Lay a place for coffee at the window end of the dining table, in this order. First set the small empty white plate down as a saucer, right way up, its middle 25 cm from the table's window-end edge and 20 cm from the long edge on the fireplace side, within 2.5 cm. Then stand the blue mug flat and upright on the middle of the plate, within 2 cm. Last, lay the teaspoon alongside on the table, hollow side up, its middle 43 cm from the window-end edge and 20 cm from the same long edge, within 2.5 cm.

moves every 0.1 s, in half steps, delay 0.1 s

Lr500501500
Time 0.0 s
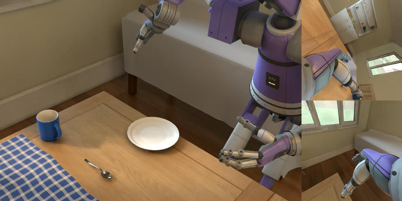C533 R492636554450587501508504600096t515488623i521606624m504606625r487607622e532554584 L558637421412490546546471584096t515512623i521394624m504394625r487393622e655682460

L498506508494502500500t500494501i500506501m500506500r500506500
L496516517487504503500t500489501i500511501m500512500r500512500
L492528531476506504500t500488501i500512501m500512500r500512500
L492536541470508505500t500487500i500512500m500512500r500512500
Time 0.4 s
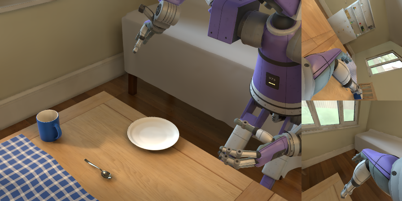C533 R492636554450587501508504600096t515488623i521606624m504606625r487607622e532554584 L557640424413493549549480585082t515502624i521405626m504404625r488404622e657683462

L490540547466510504500t500488500i500511500m500512500r500512500
L490542549464510505500t500488500i500511500m500512500r500512500
L488542548464510505500t500488500i500511500m500512500r500512500
L488540547464510505500t500489500i500511500m500512500r500512500
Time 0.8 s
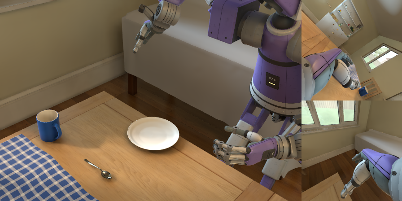C533 R492636554450587501508504600096t515488623i521606624m504606625r487607622e532554584 L555649435417504555555503583053t515487624i521419626m504419625r488419622e663684467

L490540547464510505500t500490500i500512500m500512500r500512500
L490544549464510505500t500491500i500513500m500512500r500512500
L490542549464510505500t500491500i500506500m500505500r500505500
L490540549464510505500t500492500i500506500m500505500r500505500
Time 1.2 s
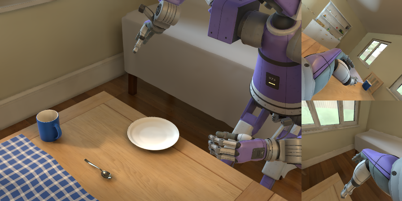C533 R492636554450587501508504600096t515488623i521606624m504606625r487607622e532554584 L553658445420516558560527575027t515475625i521434626m504433625r488433622e667683469

L488540548464510505500t500496500m500503500e503502513
L487542550464510505500t500499500m500501500e500504516
L490540549464512505500t500495498i500504498m500503499e498504516
L490540549464512505500t500499500i500500499m500501500
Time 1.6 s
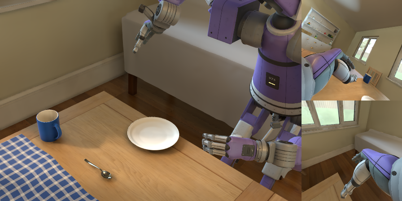C533 R492636554450587501508504600096t515488623i521606624m504606625r487607622e533554584 L551667455424528558564547561019t515470624i521438625m504436625r488436622e667684473

L490542549464510505500i500499500
L489542551464510505500t500501501
L489542551464510505500
L490540549464510505500
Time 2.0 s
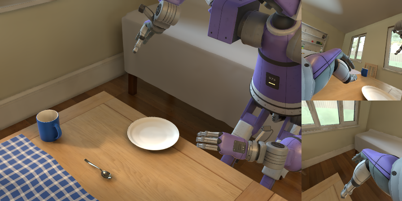C533 R492636554450587501508504600096t515488623i521606624m504606625r487607622e533554584 L548676466426540554565564541018t515470625i521437625m504436625r488436622e666685477

L489540551464510505500
L489542551464510505500
L490540549464510505500
L489542551462510505500
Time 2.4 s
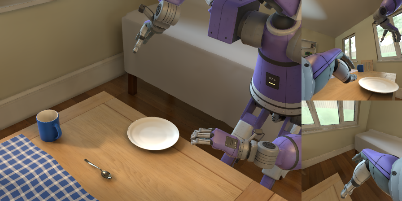C533 R492636554450587501508504600096t515488623i521606624m504606625r487607622e532554584 L546685476428551548564574518018t515470625i521437625m504436625r488436622e664685481

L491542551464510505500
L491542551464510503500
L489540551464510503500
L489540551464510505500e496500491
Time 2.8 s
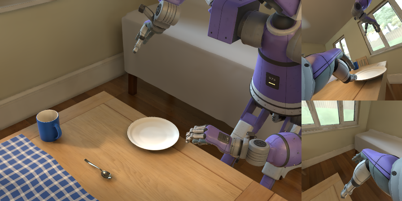C533 R492636554450587501508504600096t515488623i521606624m504606625r487607622e532554584 L544695487429560538562578493018t515470625i521437625m504436625r488436622e663686484

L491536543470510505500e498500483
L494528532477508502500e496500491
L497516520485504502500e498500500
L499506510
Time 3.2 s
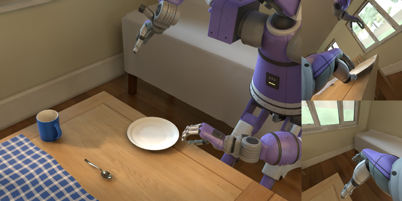C533 R492636554450587501508504600096t515488623i521606624m504606625r487607622e532554584 L543701494429564530559577475018t515470625i521437625m504436625r488436622e662686482

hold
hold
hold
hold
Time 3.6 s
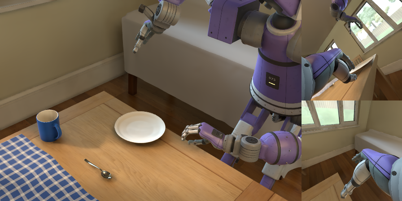C533 R492636554450587501508504600096t515488623i521606624m504606625r487607622e532554584 L543701494429564530559577475018t515470625i521437625m504436625r488436622e662686482

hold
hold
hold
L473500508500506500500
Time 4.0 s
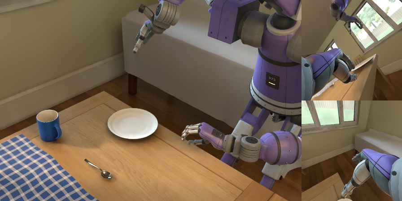C533 R492636554450587501508504600096t515488623i521606624m504606625r487607622e532554584 L543701494429564530559577475018t515470625i521437625m504436625r488436622e662686482

L446500519500512500500e440504460
L418500529500518500500e410500438
L408502530500520498500e395496451
L418500529500518500500e402494481
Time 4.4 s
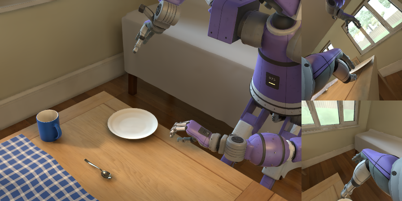C533 R492636554450587501508504600096t515488623i521606624m504606625r487607622e532554584 L528701500433564538556577469018t515470625i521437625m504436625r488436622e645686473

L438498524500512500500
L468498513500506500500
hold
hold
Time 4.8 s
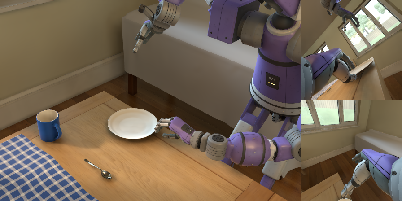C533 R492636554450587501508504600096t515488623i521606624m504606625r487607622e533554584 L520701503436564542554577465018t515470625i521437625m504436625r488436622e635685473

hold
L483510512
L463516524
L456516528e453490513
L459514525e456488501
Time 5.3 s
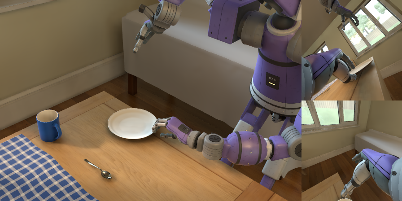C533 R492636554450587501508504600096t515488623i521606624m504606625r487607622e533554584 L515703506436564542554577466018t515470625i521437625m504436625r488436622e629684476

L466510520e463488499
L475506516e473492499
L487502509
L495500505
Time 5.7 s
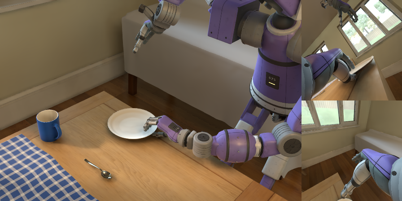C533 R492636554450587501508504600096t515488623i521606624m504606625r487607622e532554584 L508705510435564542554577465018t515470625i521437625m504436625r488436622e623682476

hold
hold
Lt500499500i500502500m500503500r500503500
Li500505500m500505500r500505500
Lm500505500r500505500
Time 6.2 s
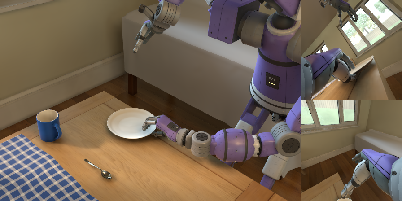C533 R492636554450587501508504600096t515488623i521606624m504606625r487607622e532554584 L508705510436564542554577465017t515470625i521438625m504438626r488437622e623682476

Li500505500m500506500r500505500
Li500505500m500506500r500505500
Li500505500m500506500r500505500
Li500505500m500505500r500506500
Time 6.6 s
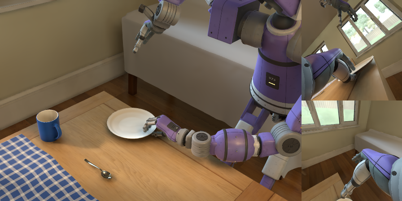C533 R492636554450587501508504600096t515488623i521606624m504606625r487607622e532554584 L508705510436564542554577465010t515470625i521444626m504445626r487444622e623682476

Lt500495499i500502499m500501499r500506500
Lt501485496i499506497m500502498
Lt502475491i499511495m500505497
Lt504469486i499514493m501507496r501505498
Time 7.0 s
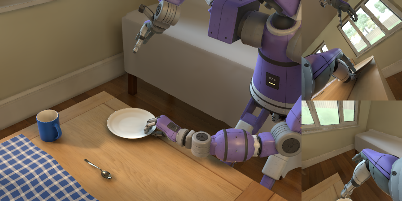C533 R492636554450587501508504600096t515488623i521606624m504606625r487607622e532554584 L508705510436564542554577465000t515464624i520450624m504449624r487449622e623682476

Lt503473487r501507497
L500496500t503472487i499514493m501507496
L500482498502500507500m500507497e502500499
L501466496506502518500e504502499
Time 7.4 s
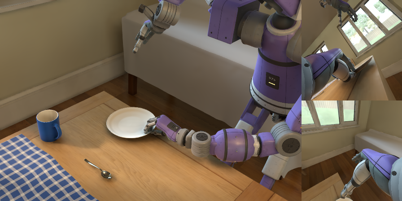C533 R492636554450587501508504600096t515488623i521606624m504606625r487607622e532554584 L508704511435564542553577465000t515463623i520450624m505450624r487450622e623682476

L502450499510504527500i500515493e503502503
L502442499513504532500e500502508
L502434499514502536500e498500510
L502436499514502536500t502474488i498518491e492498508
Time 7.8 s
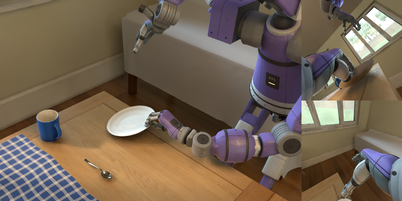C533 R492636554450587501508504600096t515488623i521606624m504606625r487607622e533554584 L508693510425547547536588470000t517461623i522448625m505451624r487452622e623683476

L502434499515504537500e484494504
L500438498514504536500t500475488i497521489e479492501
L500448500511504530500e480492499
L500462500509502523500e482494498
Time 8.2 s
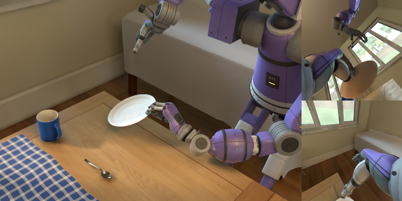C533 R492636554450587501508504600096t515488623i521606624m504606625r487607622e532554584 L508679510418522552512597478000t517461623i521447625m505450625r487452622e620681476

L500478500505502514500
hold
hold
L502500500501500502500
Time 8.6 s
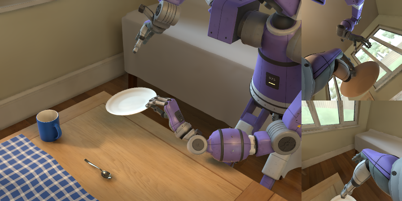C533 R492636554450587501508504600096t515488623i521606624m504606625r487607622e532554584 L508675510417515554505598480000t518461623i522447625m505450625r487451622e619681476

hold
Lt499476489i497521489m500508495r501506497
L496498499
L479498493501496502500e482492498
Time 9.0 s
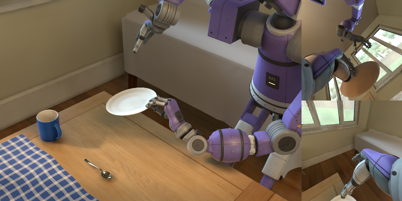C533 R492636554450587501508504600096t515488623i521606624m504606625r487607622e532554584 L508676510417514554504598480000t517461623i521447625m504450625r487451622e618681476

L457498483501490502500e465484493
L433498471501484502500e442470492
L419500463500480500500e430458491
L422512466498480491500e438458491
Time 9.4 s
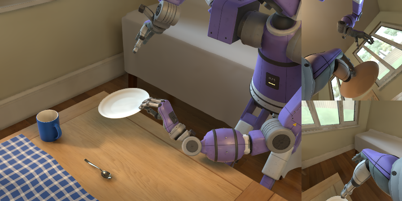C533 R492636554450587501508504600096t515488623i521606624m504606625r487607622e533554584 L497675506413514547505598481000t517461623i521447625m504450624r487452622e607675474

L438530474496482483500t498476489i498522488e456468495
L465546485496488474500
L487552495496492468500
L496556499494494466500
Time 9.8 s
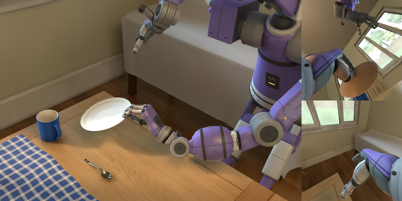C533 R492636554450587501508504600096t515488623i521606624m504606625r487607622e533554584 L486683501412528537522596480000t517461623i522447625m504451624r487452622e602671473

L500554500494496466500
L500556500494496466500
L500554500494496467500
L498550500495498472500
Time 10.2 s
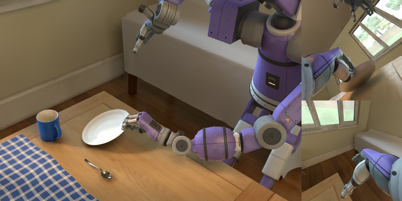C533 R492636554450587501508504600096t515488623i521606624m504606625r487607622e533554584 L486696501421551533546586477000t516462623i522449624m504451624r487452621e604671470

L498540500497498479500
L498530500498498485500
L500518500498498491500t498473488i498518491m501505497r502504499
L500512500499500496500
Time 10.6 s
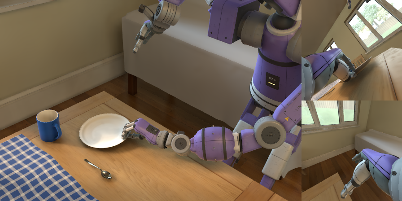C533 R492636554450587501508504600096t515488623i521606624m504606625r487607622e533554584 L486704500428563530558578475000t516463624i521451623m504452623r487453621e603670469

hold
hold
hold
L500500500500500498500t500485495i500508496m500502499r500502499
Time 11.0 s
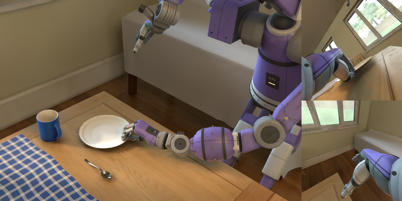C533 R492636554450587501508504600096t515488623i521606624m504606625r487607622e533554584 L486705500429564530558577475000t514464624i520452624m504452623r488452622e602670469

Lt501500500i501500500m500501500r500501500
Lt500501500i500499500m500499500r500499500
Lt500501500i500498500m500498500r500498500
Lt500500499i500497500m500497500r500497500
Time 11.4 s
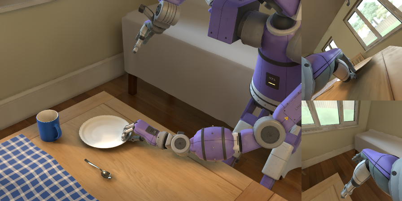C533 R492636554450587501508504600096t515488623i521606624m504606625r487607622e533554584 L486705500429564530559577475002t515467625i520451624m504451623r488451622e602670469

Lt500501499i500497500m500496500r500497500
Lt500505499i500490501m500489501r501493500
Lt500505500i500490502r500489500
Lt500503500i500491501m500492501r500490500
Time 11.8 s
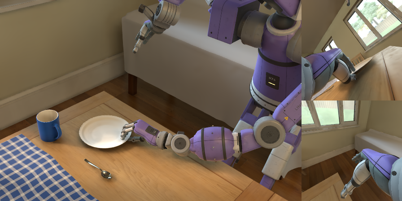C533 R492636554450587501508504600096t515488623i521606624m504606625r487607622e533554584 L486705500429564530559577475014t515471624i520442625m504441624r488444622e602670469

Lt500500501m500496501r499493500
L507498496i501498500
L521490491
L528470488t500499500
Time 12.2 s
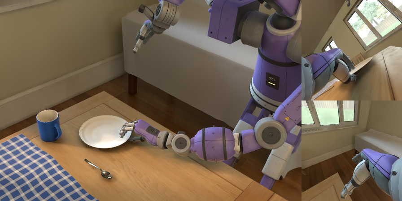C533 R492636554450587501508504600096t515488623i521606624m504606625r487607622e533554584 L488704500429564530559577475019t515471625i521438625m504438625r487437622e605671466

L523444491t500498500
L514432495
L509440498
L504460499
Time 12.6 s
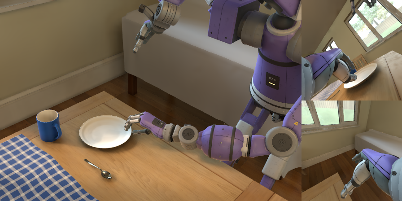C533 R492636554450587501508504600096t515488623i521606624m504606625r487607622e533554584 L492692498429564530559577475017t515469625i521438625m504438625r487437622e609669455

L502480499
hold
hold
hold
R481506487496492501500t500501500r500496500e481526518 L511488480t500506500i500494500m500494500r500494500
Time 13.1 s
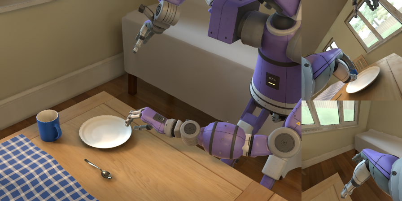C533 R492636554450587501508504600096t515488623i521606624m504606625r487607622e533554584 L492690498429564530559577475017t515469625i521438625m504438625r487437622e609668453

R460514471491482502500t500507502i500496501m500498500e469542523 L525474459t500511500i500488500m500488500r500491499
R438522458487474503500t500501501i500498501r500499500 L536462437t500516500i500484500m500485500r500488500
R428526449484468504500t500507502i500497501m500498500r500499500 L546454425t500517499i500483500m500484500r500484500
R423526446482466506500t500499500i500499500m500498500 L550448418t500518500i500483500m500483500r500485501
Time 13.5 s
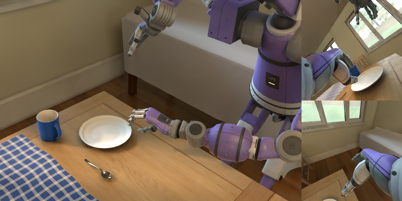C533 R482640547450586488494510599096t515491624i521603625m504605625r487604622e526562588 L498684488429564530559577475043t515482625i521424625m504424625r487426622e616662439

R422526447482464506500i500499500m500498500r500499500 L550448418t500518500i500483500m500482500r500483500
R423528452483464508500t500498499 L549450420t500518500i500483500m500482500r500483499
R425528454485464509500t500499500 L549450420t500516498i500485499m500484500r500481499e557458446
R424528456487464509500 L550450416e561462454
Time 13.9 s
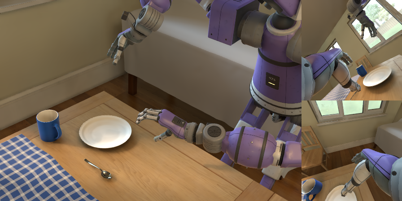C533 R466646535452581465469521593095t515492624i521602625m504603625r488603622e520571589 L508673471429564530559577475090t515505625i521400625m504401625r487403622e628653425

R426526459487464511500 L547452421m500495500e557466463
R427528463487462511500 L539460434e548476475
R428528465489462512500 L528470453e535484484
R429528470491464512500 L515484475e518492492
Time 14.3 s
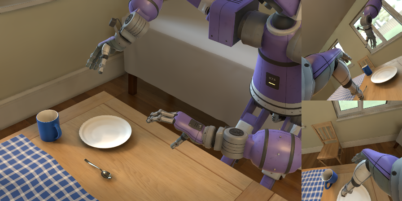C533 R451651526459574447445526579096t515491624i521602625m504603625r487603622e516580591 L518663456429564530559577475096t515512623i521395624m504394625r487394622e638647419

R431528472490464514500 Le505498497
R434528477490462514500
R438528482492462515500
R439526487494464517500
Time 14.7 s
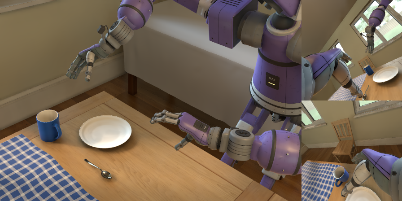C533 R437657520469567433424524560096t515491624i521602625m504603625r487603622e513589591 L519662454429564530559577475096t515512623i521395624m504394625r487394622e639647418

R441526489496464517500
R444526492496464516500
R448526495498464516500
R453526498498464516500
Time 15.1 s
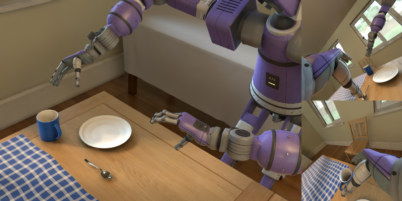C533 R425662518481562424408516537096t515491624i521602625m504603625r487603622e508595585 L519662454429564530559577475096t515512623i521395624m504394625r487394622e638647418

R456526501500464515500
R458524504500464515500
R460524504500466515500
R468520504501472513500
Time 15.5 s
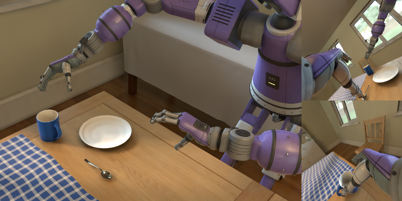C533 R417667518495561421401506512096t515491624i521602625m504603625r487603622e503604577 L519662454429564530559577475096t515512623i521395624m504394625r487394622e638647418

R477516502499478510500e484540449
R488508499
hold
R500500500501500502500
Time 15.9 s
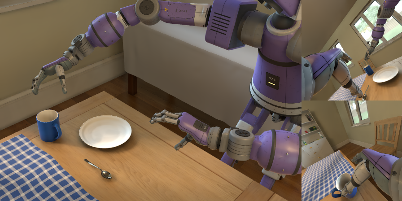C533 R413670518502561421400501499096t515491624i521602625m504603625r487603622e501609570 L519662454429564530559577475096t515512623i521395624m504394625r487394622e639647419

hold
R500500500500500500500
hold
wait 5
R500506500 L500506500e500516506
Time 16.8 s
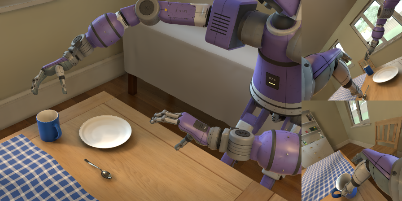C533 R413670518501561421400500498096t515491624i521602625m504603625r487603622e501609570 L519662454429564530559577475096t515512623i521395624m504394625r487394622e638647419

R500522500e494506482 L500520502e503554519
R500540500500500498500e491514471 L500538502e503600538
R500546500e490524473 L500548500e501624552
R500542500500500500500e493528480 L500546498e496618557
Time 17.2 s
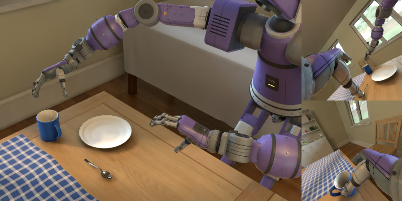C533 R413676519502562421400501498096t515491624i521602625m504603625r487603622e500613565 L519668454430564530559577475096t515512623i521395624m504394625r487394622e639665426

R498530500e494522484 L500532498e491598551
R499514498500500502500e496510484 L499516498e489568545
Re499500489 Le491534529
R500498498 L500498500
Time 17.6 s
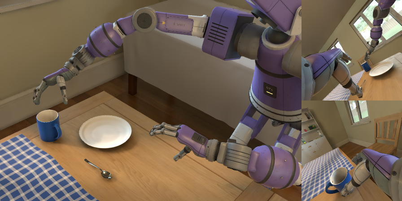C533 R413681518501561421400500499096t515491624i521602625m504603625r487603622e499615562 L519673454429564530559577475096t515512623i521395624m504394625r487394622e637679435

hold
hold
hold
hold
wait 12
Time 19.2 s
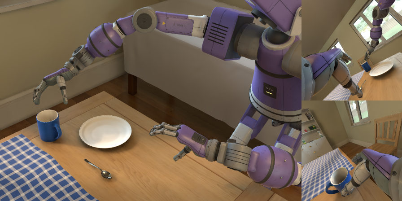C533 R413681518501561421400500499096t515491624i521602625m504603625r487603622e499615562 L519673454429564530559577475096t515512623i521395624m504394625r487394622e637680435

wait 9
R500502498
R500512485
R499524471
R500532461
R501532457
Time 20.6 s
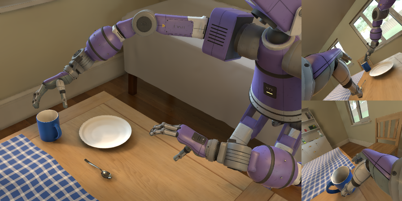C533 R413686513501561421400500498096t515491624i521602625m504603625r487603622e498619558 L519673454429564530559577475096t515512623i521395624m504394625r487394622e637680435

R500532459
R500530459
R501528465
R501524471
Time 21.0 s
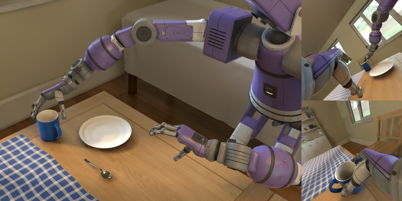C533 R413692505501562421400500498096t515491624i521602625m504603625r487603622e498625553 L519673454429564530559577475096t515512623i521395624m504394625r487394622e637679435

R501514482
hold
hold
hold
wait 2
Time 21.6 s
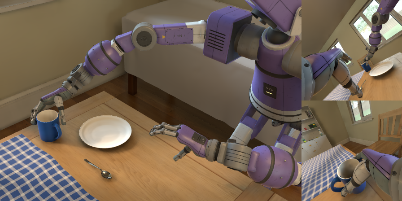C533 R413694503501561421400500499096t515492624i521602625m504603625r487603622e498627551 L519673454429564530559577475096t515512623i521395624m504394625r487394622e637680435

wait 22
Rt500501500
Rt500507500i500493500m500494500r500494500
Rt500512500i500487500m500488500r500489500
Rt500512500i500488500m500488500r500488500
Rt500501500i500499500m500499500r500493500
Rt500509501i500496501m500499500r500497500
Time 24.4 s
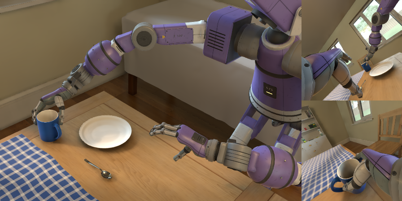C533 R413694503501561421400500499075t515502624i521592625m504592625r488590622e498627551 L519673454429564530559577475096t515512623i521395624m504394625r487394622e637680435

Rt501523500i500488501m500496500
Rt502536496i499479499m500489499r500497500
Ri499479499
R498484501i499478499m500490499r500495500
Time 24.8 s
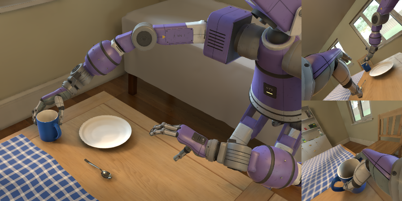C533 R413694503501562421400500499071t515505625i521591625m504591625r487589622e498627551 L519673454429564530559577475096t515512623i521395624m504394625r487394622e637680435

R500462502r500495500
R500446500498500500500i500479499
R500444500t502532496
R500458500
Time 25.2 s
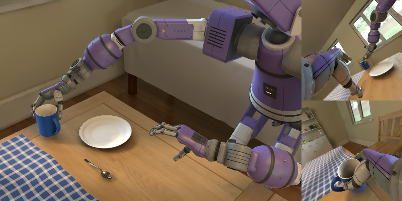C533 R413685503501561421400500499070t515505625i521591625m504591625r487589622e498618553 L519673454429564530559577475096t515512623i521395624m504394625r487394622e637680435

Rt502530496i499481499
hold
Rt502529497i499482500m501492500
Rt502528498i500483500m501493500
Rt501526498i500484500
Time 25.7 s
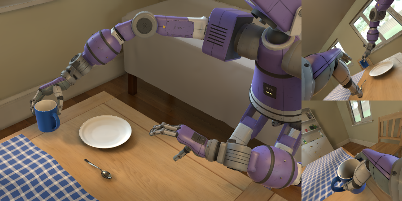C533 R413683503501561421400500499071t515505625i521590625m504591625r487588622e498616554 L519673454429564530559577475096t515512623i521395624m504394625r487394622e637680435

hold
hold
Rt502526498
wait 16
Rt503526498i499484500
hold
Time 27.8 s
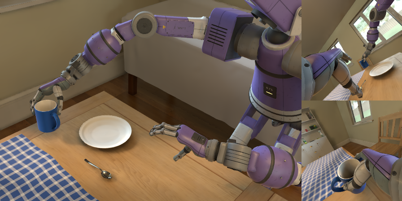C533 R413683503501561421400500499071t515505625i521590625m504591625r487588622e498616554 L519673454429564530559577475096t515512623i521395624m504394625r487394622e637680435

hold
hold
hold
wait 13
R526496504
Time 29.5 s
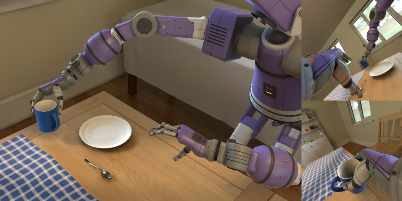C533 R413683503501561421400500499071t515504625i521590625m504591625r487588622e498616554 L519673454429564530559577475096t515512623i521395624m504394625r487394622e637680435

R556496508500496500500
R585494513500494500500
R603498516500492500500
R610498513500492500500
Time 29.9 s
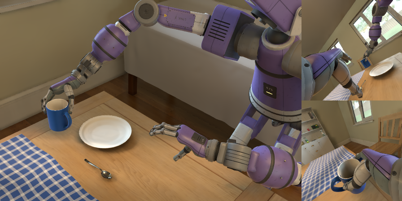C533 R428682505503561421400500496071t515505625i521590625m504591625r487588622e502608571 L519673454429564530559577475096t515512623i521395624m504394625r487394622e637680435

R611496511500492500500
R608496506499490498500e544516598 Le502500500
R603498501499488498500t501526498m500494500r501497500e530480547
R592502503500490500500e517454515
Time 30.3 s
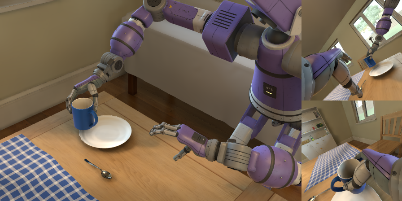C533 R450682507508561421400500490071t515505625i521590625m504591625r487588622e510608591 L519673454429564530559577475096t515512623i521395624m504394625r487394622e637679435

R584518509e510464502
R564532510500496498500e502494500
R533544506e498530508
R508542502e497548512
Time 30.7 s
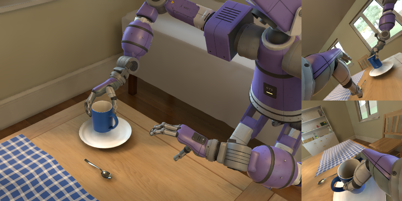C533 R463687509510561422401500487071t515505625i521590625m504591625r487588622e511606591 L519673454429564530559577475096t515512623i521395624m504394625r487394622e637679435

R501534502e499540510
R500516502e500524506
R500506500e501508502
Re499502498
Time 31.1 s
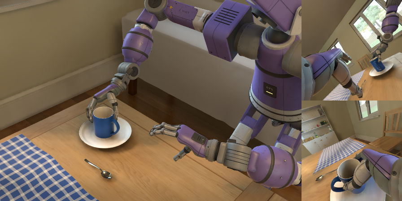C533 R463692509510561422401500487071t515505625i521590625m504591625r488588622e511612593 L519673454429564530559577475096t515512623i521395624m504394625r487394622e637679435

R500502500500500500500
hold
hold
hold
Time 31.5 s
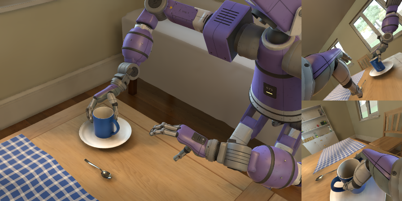C533 R463692509510561422401500487071t515504625i521590626m504591625r488588622e511612593 L519673454429564530559577475096t515512623i521395624m504394625r487394622e637679435

hold
hold
hold
hold
hold
hold
hold
hold
hold
hold
hold
hold
hold
hold
Rt500526498
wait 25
Rt499522499i499486500
Rt499509500i500494500m500498500r500499500
Rt500499500i500501500m500501500r500501500
hold
Rt500499500i500502500m500502500r500502500
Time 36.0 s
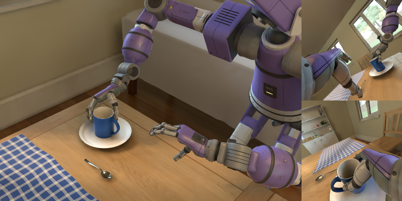C533 R463692509510561422401500487076t515502624i522593625m504593625r488590622e511612593 L519673454429564530559577475096t515512623i521395624m504394625r487394622e637680435

Rt500499500i500502500m500503500r500503500
Rt500496500i500504500m500505500r500505500
Rt500492500i500507500m500506500r500509500
Rt500494500i499505500
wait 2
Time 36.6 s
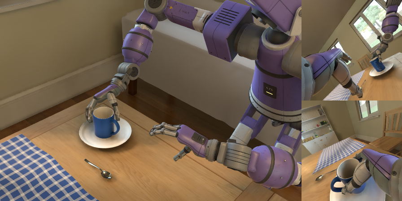C533 R463692509510561422401500487089t515494624i521599625m504599626r488599622e511612593 L519673454429564530559577475096t515512623i521395624m504394625r487394622e637679435

R499488512
R497470528
R494450540
R493438544
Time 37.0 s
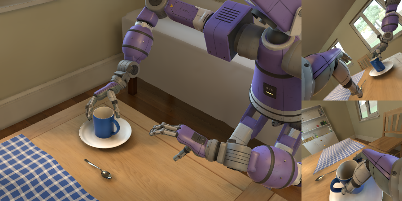C533 R463688513510561422401500487090t515494624i521599625m504599625r488599622e513604593 L519673454429564530559577475096t515512623i521395624m504394625r487394622e637680435

R495440538
R497448530
R498470516
hold
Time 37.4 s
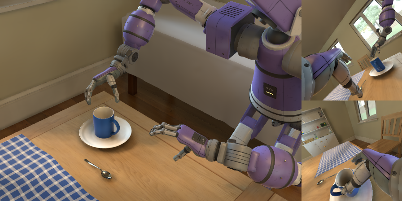C533 R462676520510561422401500487090t515494624i521599625m504599625r488599622e516592592 L519673454429564530559577475096t515512623i521395624m504394625r487394622e637680435

hold
hold
hold
hold
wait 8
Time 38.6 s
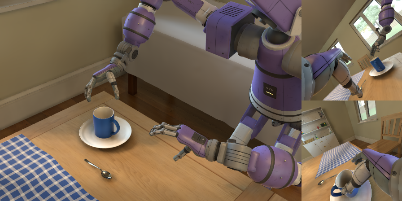C533 R462676520510561422401500487090t515494624i521599625m504599625r488599622e516592592 L519673454429564530559577475096t515512623i521395624m504394625r487394622e637679435

hold
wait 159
Rt500499500i500501500m500497500
Rt500498500i498503500m500480495r500486500
Rt500496499i496504499m501456478r500459489
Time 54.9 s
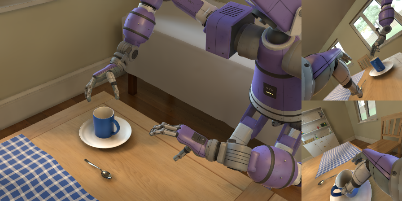C533 R462676520510561422401500487088t515493624i520601625m504592625r488596622e516592592 L519673454429564530559577475096t515512623i521395624m504394625r487394622e637679435

Rt500495499i495504499m502451457r502446464
Ri497503499m502470459r503458451
Rt500497499m501489476r502482462
Rm501497492
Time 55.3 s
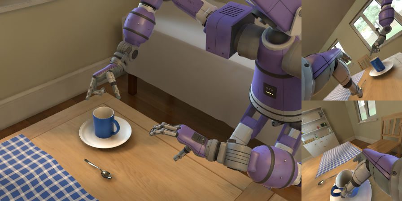C533 R462676520510561422401500487071t515488623i516605624m506545580r490540575e516592592 L519673454429564530559577475096t515512623i521395624m504394625r487394622e637680435

Rm500499495r500499493
Rr500501495
hold
hold
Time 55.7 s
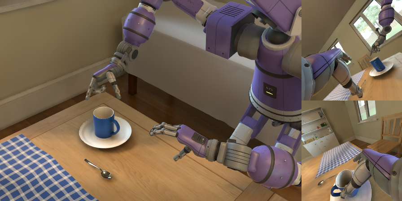C533 R462676520510561422401500487072t515488623i516605624m506544575r490540566e516592592 L519673454429564530559577475096t515512623i521395624m504394625r487394622e637679435

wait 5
R496496493507496504500t500509502i500497501 L485500484
R492494483515490508500t500514502i499492502 L467500467
R486492474520486509500t500515500i499489502e491486477 L451500449
R483492469524482510500t500512495i500487498e489484470 L445500441
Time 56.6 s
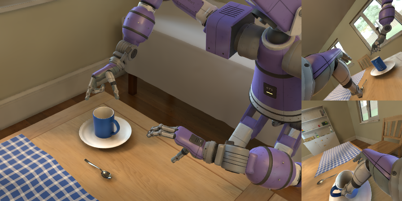C533 R461675518512567426402498483059t515498625i515600625m506544575r490540566e515590589 L514673449429564530559577475096t515512623i521395624m504394625r487394622e631678435

R482492465528480513500t500510489i500489495e487482462 L452500447
R484494465528480513500t501511484i500490489 L466502463
R483494461528480513500t501509487i501490484 L481500479
R484496459528480513500t501511492i501490487
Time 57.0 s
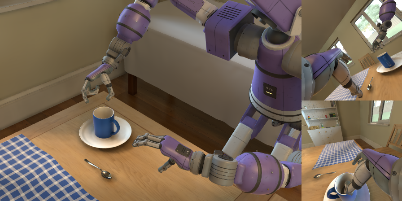C533 R457675511515581443406494468035t516513611i515583617m506544575r490540566e512586580 L505673440429564531559577475096t515512623i521395624m504394625r487394622e622675435

R485502453527480515500t500510497i501490493
R487508447527480515500t501511499i501490499
R490516442525480515500i501492500
R492524434525478515500t500500499i501497499m500500499r500500499
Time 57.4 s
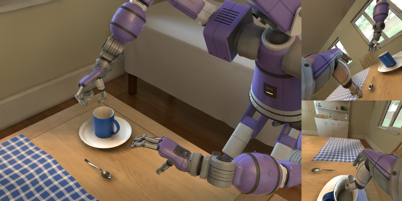C533 R454676502513592462412493453016t517526606i517570608m506544575r490540566e509583564 L505673439429564530559577475096t515512623i521395624m504394625r487394622e622675435

R495536429525478517500t499493500i500498500
R498544419524478518500t500498500i500496500
R502552418520480517500t500502501
R504558420518482517500m500500501r500500501
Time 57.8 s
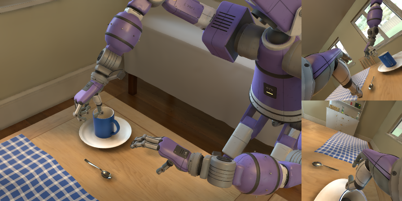C533 R454685486506598481422493438016t517524606i517566608m506544574r490540565e503593554 L505674439429564530559577475096t515512623i521395624m504394625r487394622e622675435

R507562421515486514500t500505500i500499500
R513564423513486514500t500503499i500496499m501500500r501500500
R514554436510488511500t501508496i502491496m500500497r500500497
R509538457506492508500t501500500i500499500m500500501r500499500
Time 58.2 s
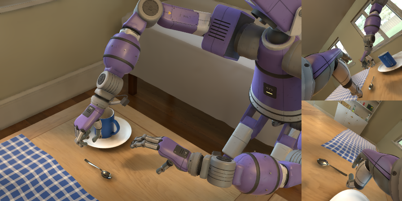C533 R456698471498600493430494428009t517529606i518563607m506543574r490540566e500605541 L505674439429564530559577475096t515512623i521395624m504394625r487394622e622675435

R504520476t500499501i499504501m500500501r500500501
hold
R498500500500500502500
R500500502
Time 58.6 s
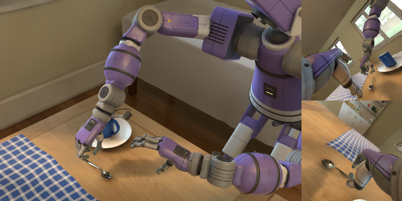C533 R456702466496600495432494427009t517530606i518564607m507543574r490540566e500608538 L505673439429564530559577475096t515512623i521395624m504394625r487394622e622675435

L500500500
hold
hold
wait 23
R498520500
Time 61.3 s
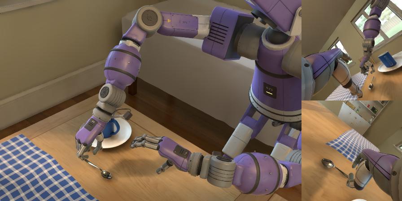C533 R456702466495600495432493427009t517529606i518565607m507543574r490540566e500608539 L505673439429564530559577475096t515512623i521395624m504394625r487394622e622675435

R498538500
R498546500
R498536500
R500526500
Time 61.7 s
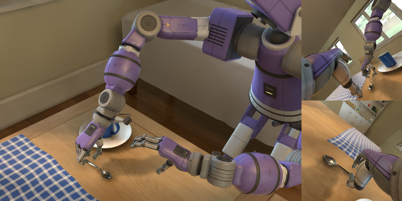C533 R456709466496600495432494427009t517529606i518565607m507543574r490540566e499615538 L505674439429564530559577475096t515512623i521395624m504394625r487394622e622675435

R500516500
R500508500
hold
hold
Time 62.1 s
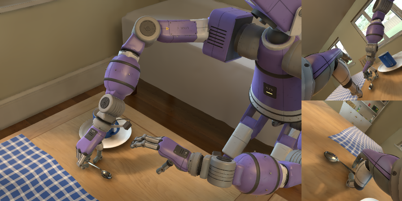C533 R456712466495600495433493427009t517529606i518565607m507543574r490540566e499617538 L505673439429564530559577475096t515512623i521395624m504394625r487394622e622675435

hold
hold
R500500500
hold
Rt500501500
hold
hold
hold
hold
Rt500499500
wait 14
Rt500501500i500499500
Rt500505500i500495500
hold
Ri500495500
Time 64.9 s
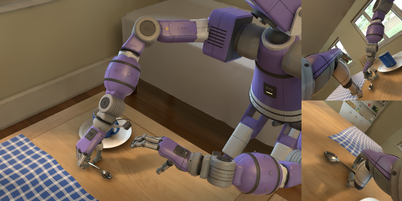C533 R456712466495600495433493427004t517533606i518561608m507543574r490540566e499617538 L505673439429564530559577475096t515512623i521395624m504394625r487394622e622675435

Ri500495500
Rt500501500i500495500
Rt500502500i500495500
Rt500503500i500495500
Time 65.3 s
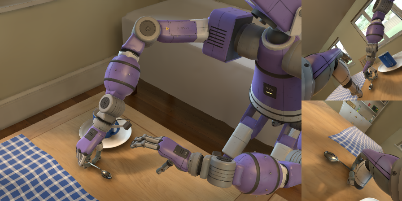C533 R456712466495600495433493427000t517535606i519556608m507543574r490540566e499617538 L505673439429564530559577475096t515512623i521395624m504394625r487394622e622675435

Rt500503500i500498500
Rt501503498i501496497m500500499r500500499
Rt501502498m500500498r500500498
R500496500t501504498i501495498m500500497r500500497
R500490500
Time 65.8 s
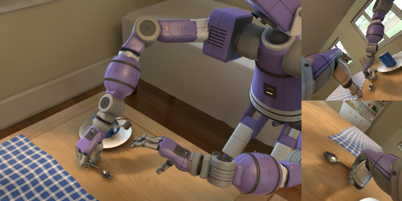C533 R456712466495600495432493427000t518536606i519554607m507543573r490540565e499617538 L505673439429564530559577475096t515512623i521395624m504394625r487394622e622675435

R500480500
R500472500
R500460500
R500448500e503462513
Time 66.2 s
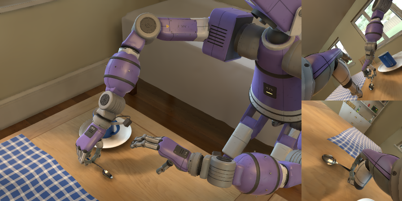C533 R456708466495600495432493427000t518536607i519552608m507543571r490540563e499612538 L505673439429564530559577475096t515512623i521395624m504394625r487394622e622675435

R500446500e501468519
R500454500e501476519
R500474500e501486511
hold
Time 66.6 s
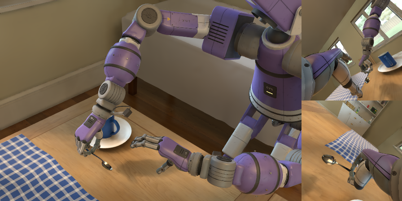C533 R456697466495600495433493427000t518536607i519552608m507543571r490540563e500607542 L505674439429564530559577475096t515512623i521395624m504394625r487394622e622675435

hold
hold
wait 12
Rt500505497i500498499m500500499r500501499
hold
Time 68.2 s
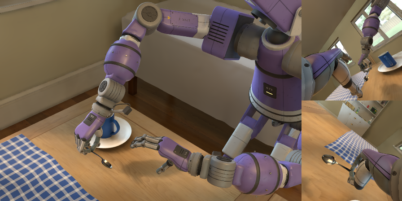C533 R456697466495600495433493427000t518536607i519552608m507543571r490540563e500607542 L505673439429564530559577475096t515512623i521395624m504394625r487394622e622675435

hold
hold
hold
hold
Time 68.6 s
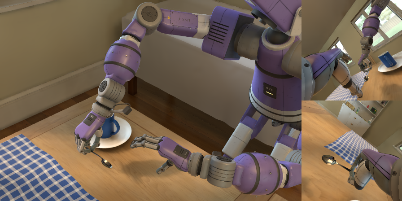C533 R456697466495600495433493427000t517536607i519553608m507543570r490541562e500607542 L505673439429564530559577475096t515512623i521395624m504394625r487394622e622675435

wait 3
R511500505498508500500
R524500510498518500500
R533500515496528499500
R539500516494534499500
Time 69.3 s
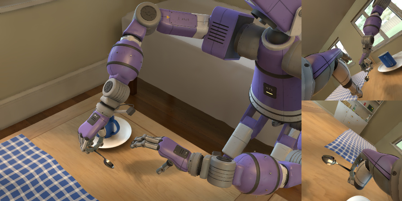C533 R460697468495600494424492435000t517536607i519553608m507543570r490541562e499608547 L505673439429564530559577475096t515512623i521395624m504394625r487394622e622675435

R541500517494538499500
R543500517496538499500
R543500517496538499500
R543500517496536499500
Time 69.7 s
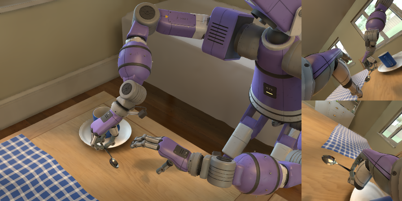C533 R469697472494599492409491459000t517536607i519553608m507543570r490541562e499610550 L505673439429564530559577475096t515512623i521395624m504394625r487394622e622675435

R543500517494538499500
R545502518494538499500e497510489
R543502517496536499500e500512485
R543500517496538499500
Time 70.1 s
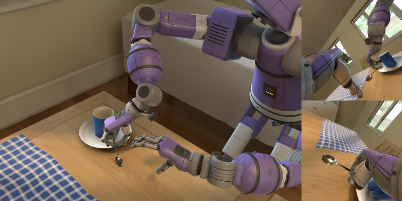C533 R478697475492599489402490485000t517536607i519553608m507543570r490541562e499612548 L505673439429564530559577475096t515512623i521395624m504394625r487394622e622675435

R543500517496538499500
R543500517496536499500
R543502517496536499500
R543502517496538499500
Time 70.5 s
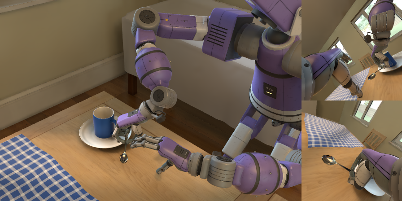C533 R487697479489599488401490513000t517536607i519553608m507543570r490541562e499613543 L505673439429564530559577475096t515512623i521395624m504394625r487394622e622675435

R545502518496538499500e503516470
R544500515496538499500e502518474
R543506517496538499500
R541514517496534499500
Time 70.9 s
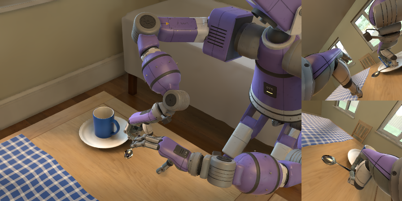C533 R496697483486598488409492540000t517536607i519553608m507543570r490541562e499616537 L505674439429564530559577475096t515512623i521395624m504394625r487394622e622675435

R532532512496526499500
R521550507499518498500
R509556504
R502548500
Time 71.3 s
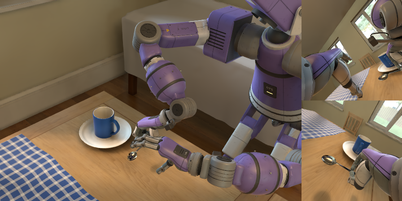C533 R501706485485598489415493553000t517536607i519553608m507543570r490541562e501622532 L505673439429564530559577475096t515512623i521395624m504394625r487394622e622675435

R500534500e501522496
R500522500e500516500
Re500508502
R500502500t501505497i500498500
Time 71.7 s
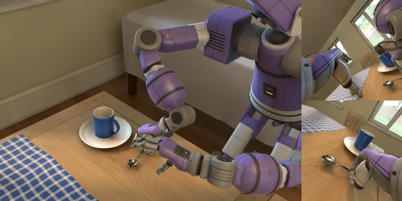C533 R501711485485598489415493552000t517536607i519553608m507543570r490541562e501626531 L505673439429564530559577475096t515512623i521395624m504394625r487394622e622675435

hold
hold
hold
hold
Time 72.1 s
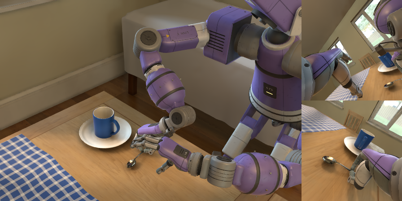C533 R501711485485598489415493552000t518537606i519554609m507543570r490541562e501626531 L505673439429564530559577475096t515512623i521395624m504394625r487394622e622675435

hold
Rt501503498i501496497
hold
hold
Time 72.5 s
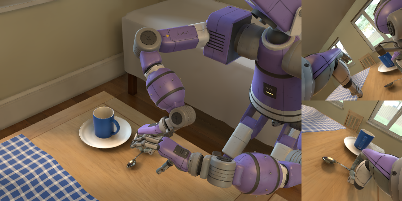C533 R501711485485598489415493552000t518537605i519554609m507543570r490541562e501626531 L505673439429564530559577475096t515512623i521395624m504394625r487394622e622675435

hold
Rt500502499i500498499
Rt500501500i500499500
Rt500499500i500501500
Rt500498500i500502500
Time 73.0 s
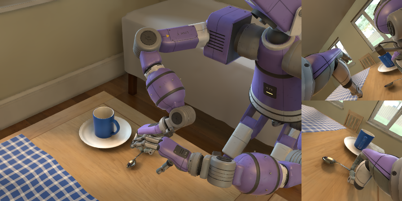C533 R501711485485598489415493552000t518537606i519554609m507543570r490541562e501626531 L505673439429564530559577475096t515512623i521395624m504394625r487394622e622675435

Rt500497500i500503500
Rt500497500i500503500
Rt500495500i499507499m500500501r500500501
Rt500497501m500500503r500499502
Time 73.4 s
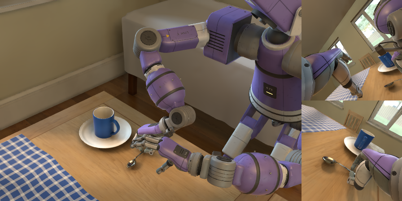C533 R501711485485598489415493552001t518534605i519557609m507543570r490541562e501626531 L505673439429564530559577475096t515512623i521395624m504394625r487394622e622675435

Rt500499501i499504499r500499503
Ri500501500
Rm499500502
Rr500500501
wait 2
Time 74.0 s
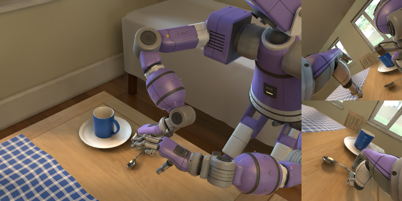C533 R501711485485598489415493552006t518532606i518562608m506543574r490540566e501626531 L505673439429564530559577475096t515512623i521395624m504394625r487394622e622675435

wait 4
R500476500t500495501i499504500
R502450500t499492499i498510499
R509428506t498486501i498514500
R516418517t497486506i498516507
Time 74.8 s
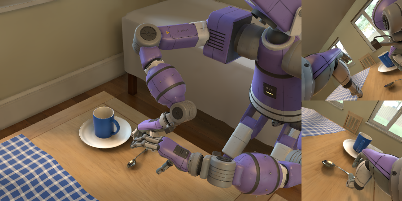C533 R502702485485598488415493552019t517524606i517572608m506543574r490540566e500620533 L505673439429564530559577475096t515512623i521395624m504394625r487394622e622675435

R528408528t497485513i498517515e498438526
R537410534t499483515i499517515e502438523 Le500500502
R536422530t502480511i500516509
R527444523t503482505i501514502
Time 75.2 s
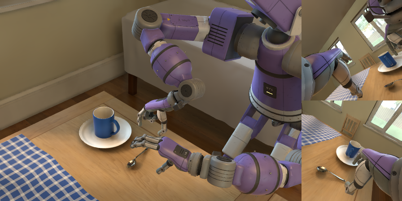C533 R509684491485598488415493552053t515501623i515595625m506543574r490540566e500608538 L505673439429564530559577475096t515512623i521395624m504394625r487394622e622675435

R515470514t502488501i501510499
Rt499493499
hold
hold
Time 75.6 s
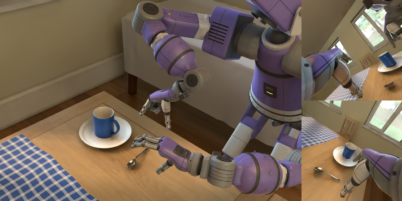C533 R511680493485598489415493552070t516489623i515605624m506543574r490540566e500605540 L505673439429564530559577475096t515512623i521395624m504394625r487394622e622675435

hold
hold
hold
hold
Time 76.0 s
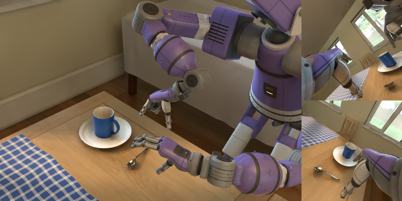C533 R511680493485598489415493552071t515488623i516605624m506543574r490540566e500605540 L505673439429564530559577475096t515512623i521395624m504394625r487394622e622675435

hold
hold
hold
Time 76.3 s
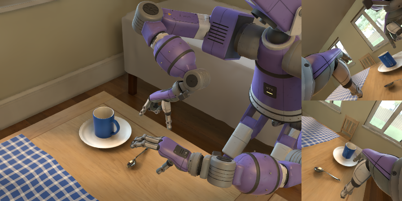C533 R511680493485598489415493552071t515488623i516605624m506543574r490540566e500605539 L505673439429564530559577475096t515512623i521395624m504394625r487394622e622675435

hold
hold
hold
hold
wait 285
done
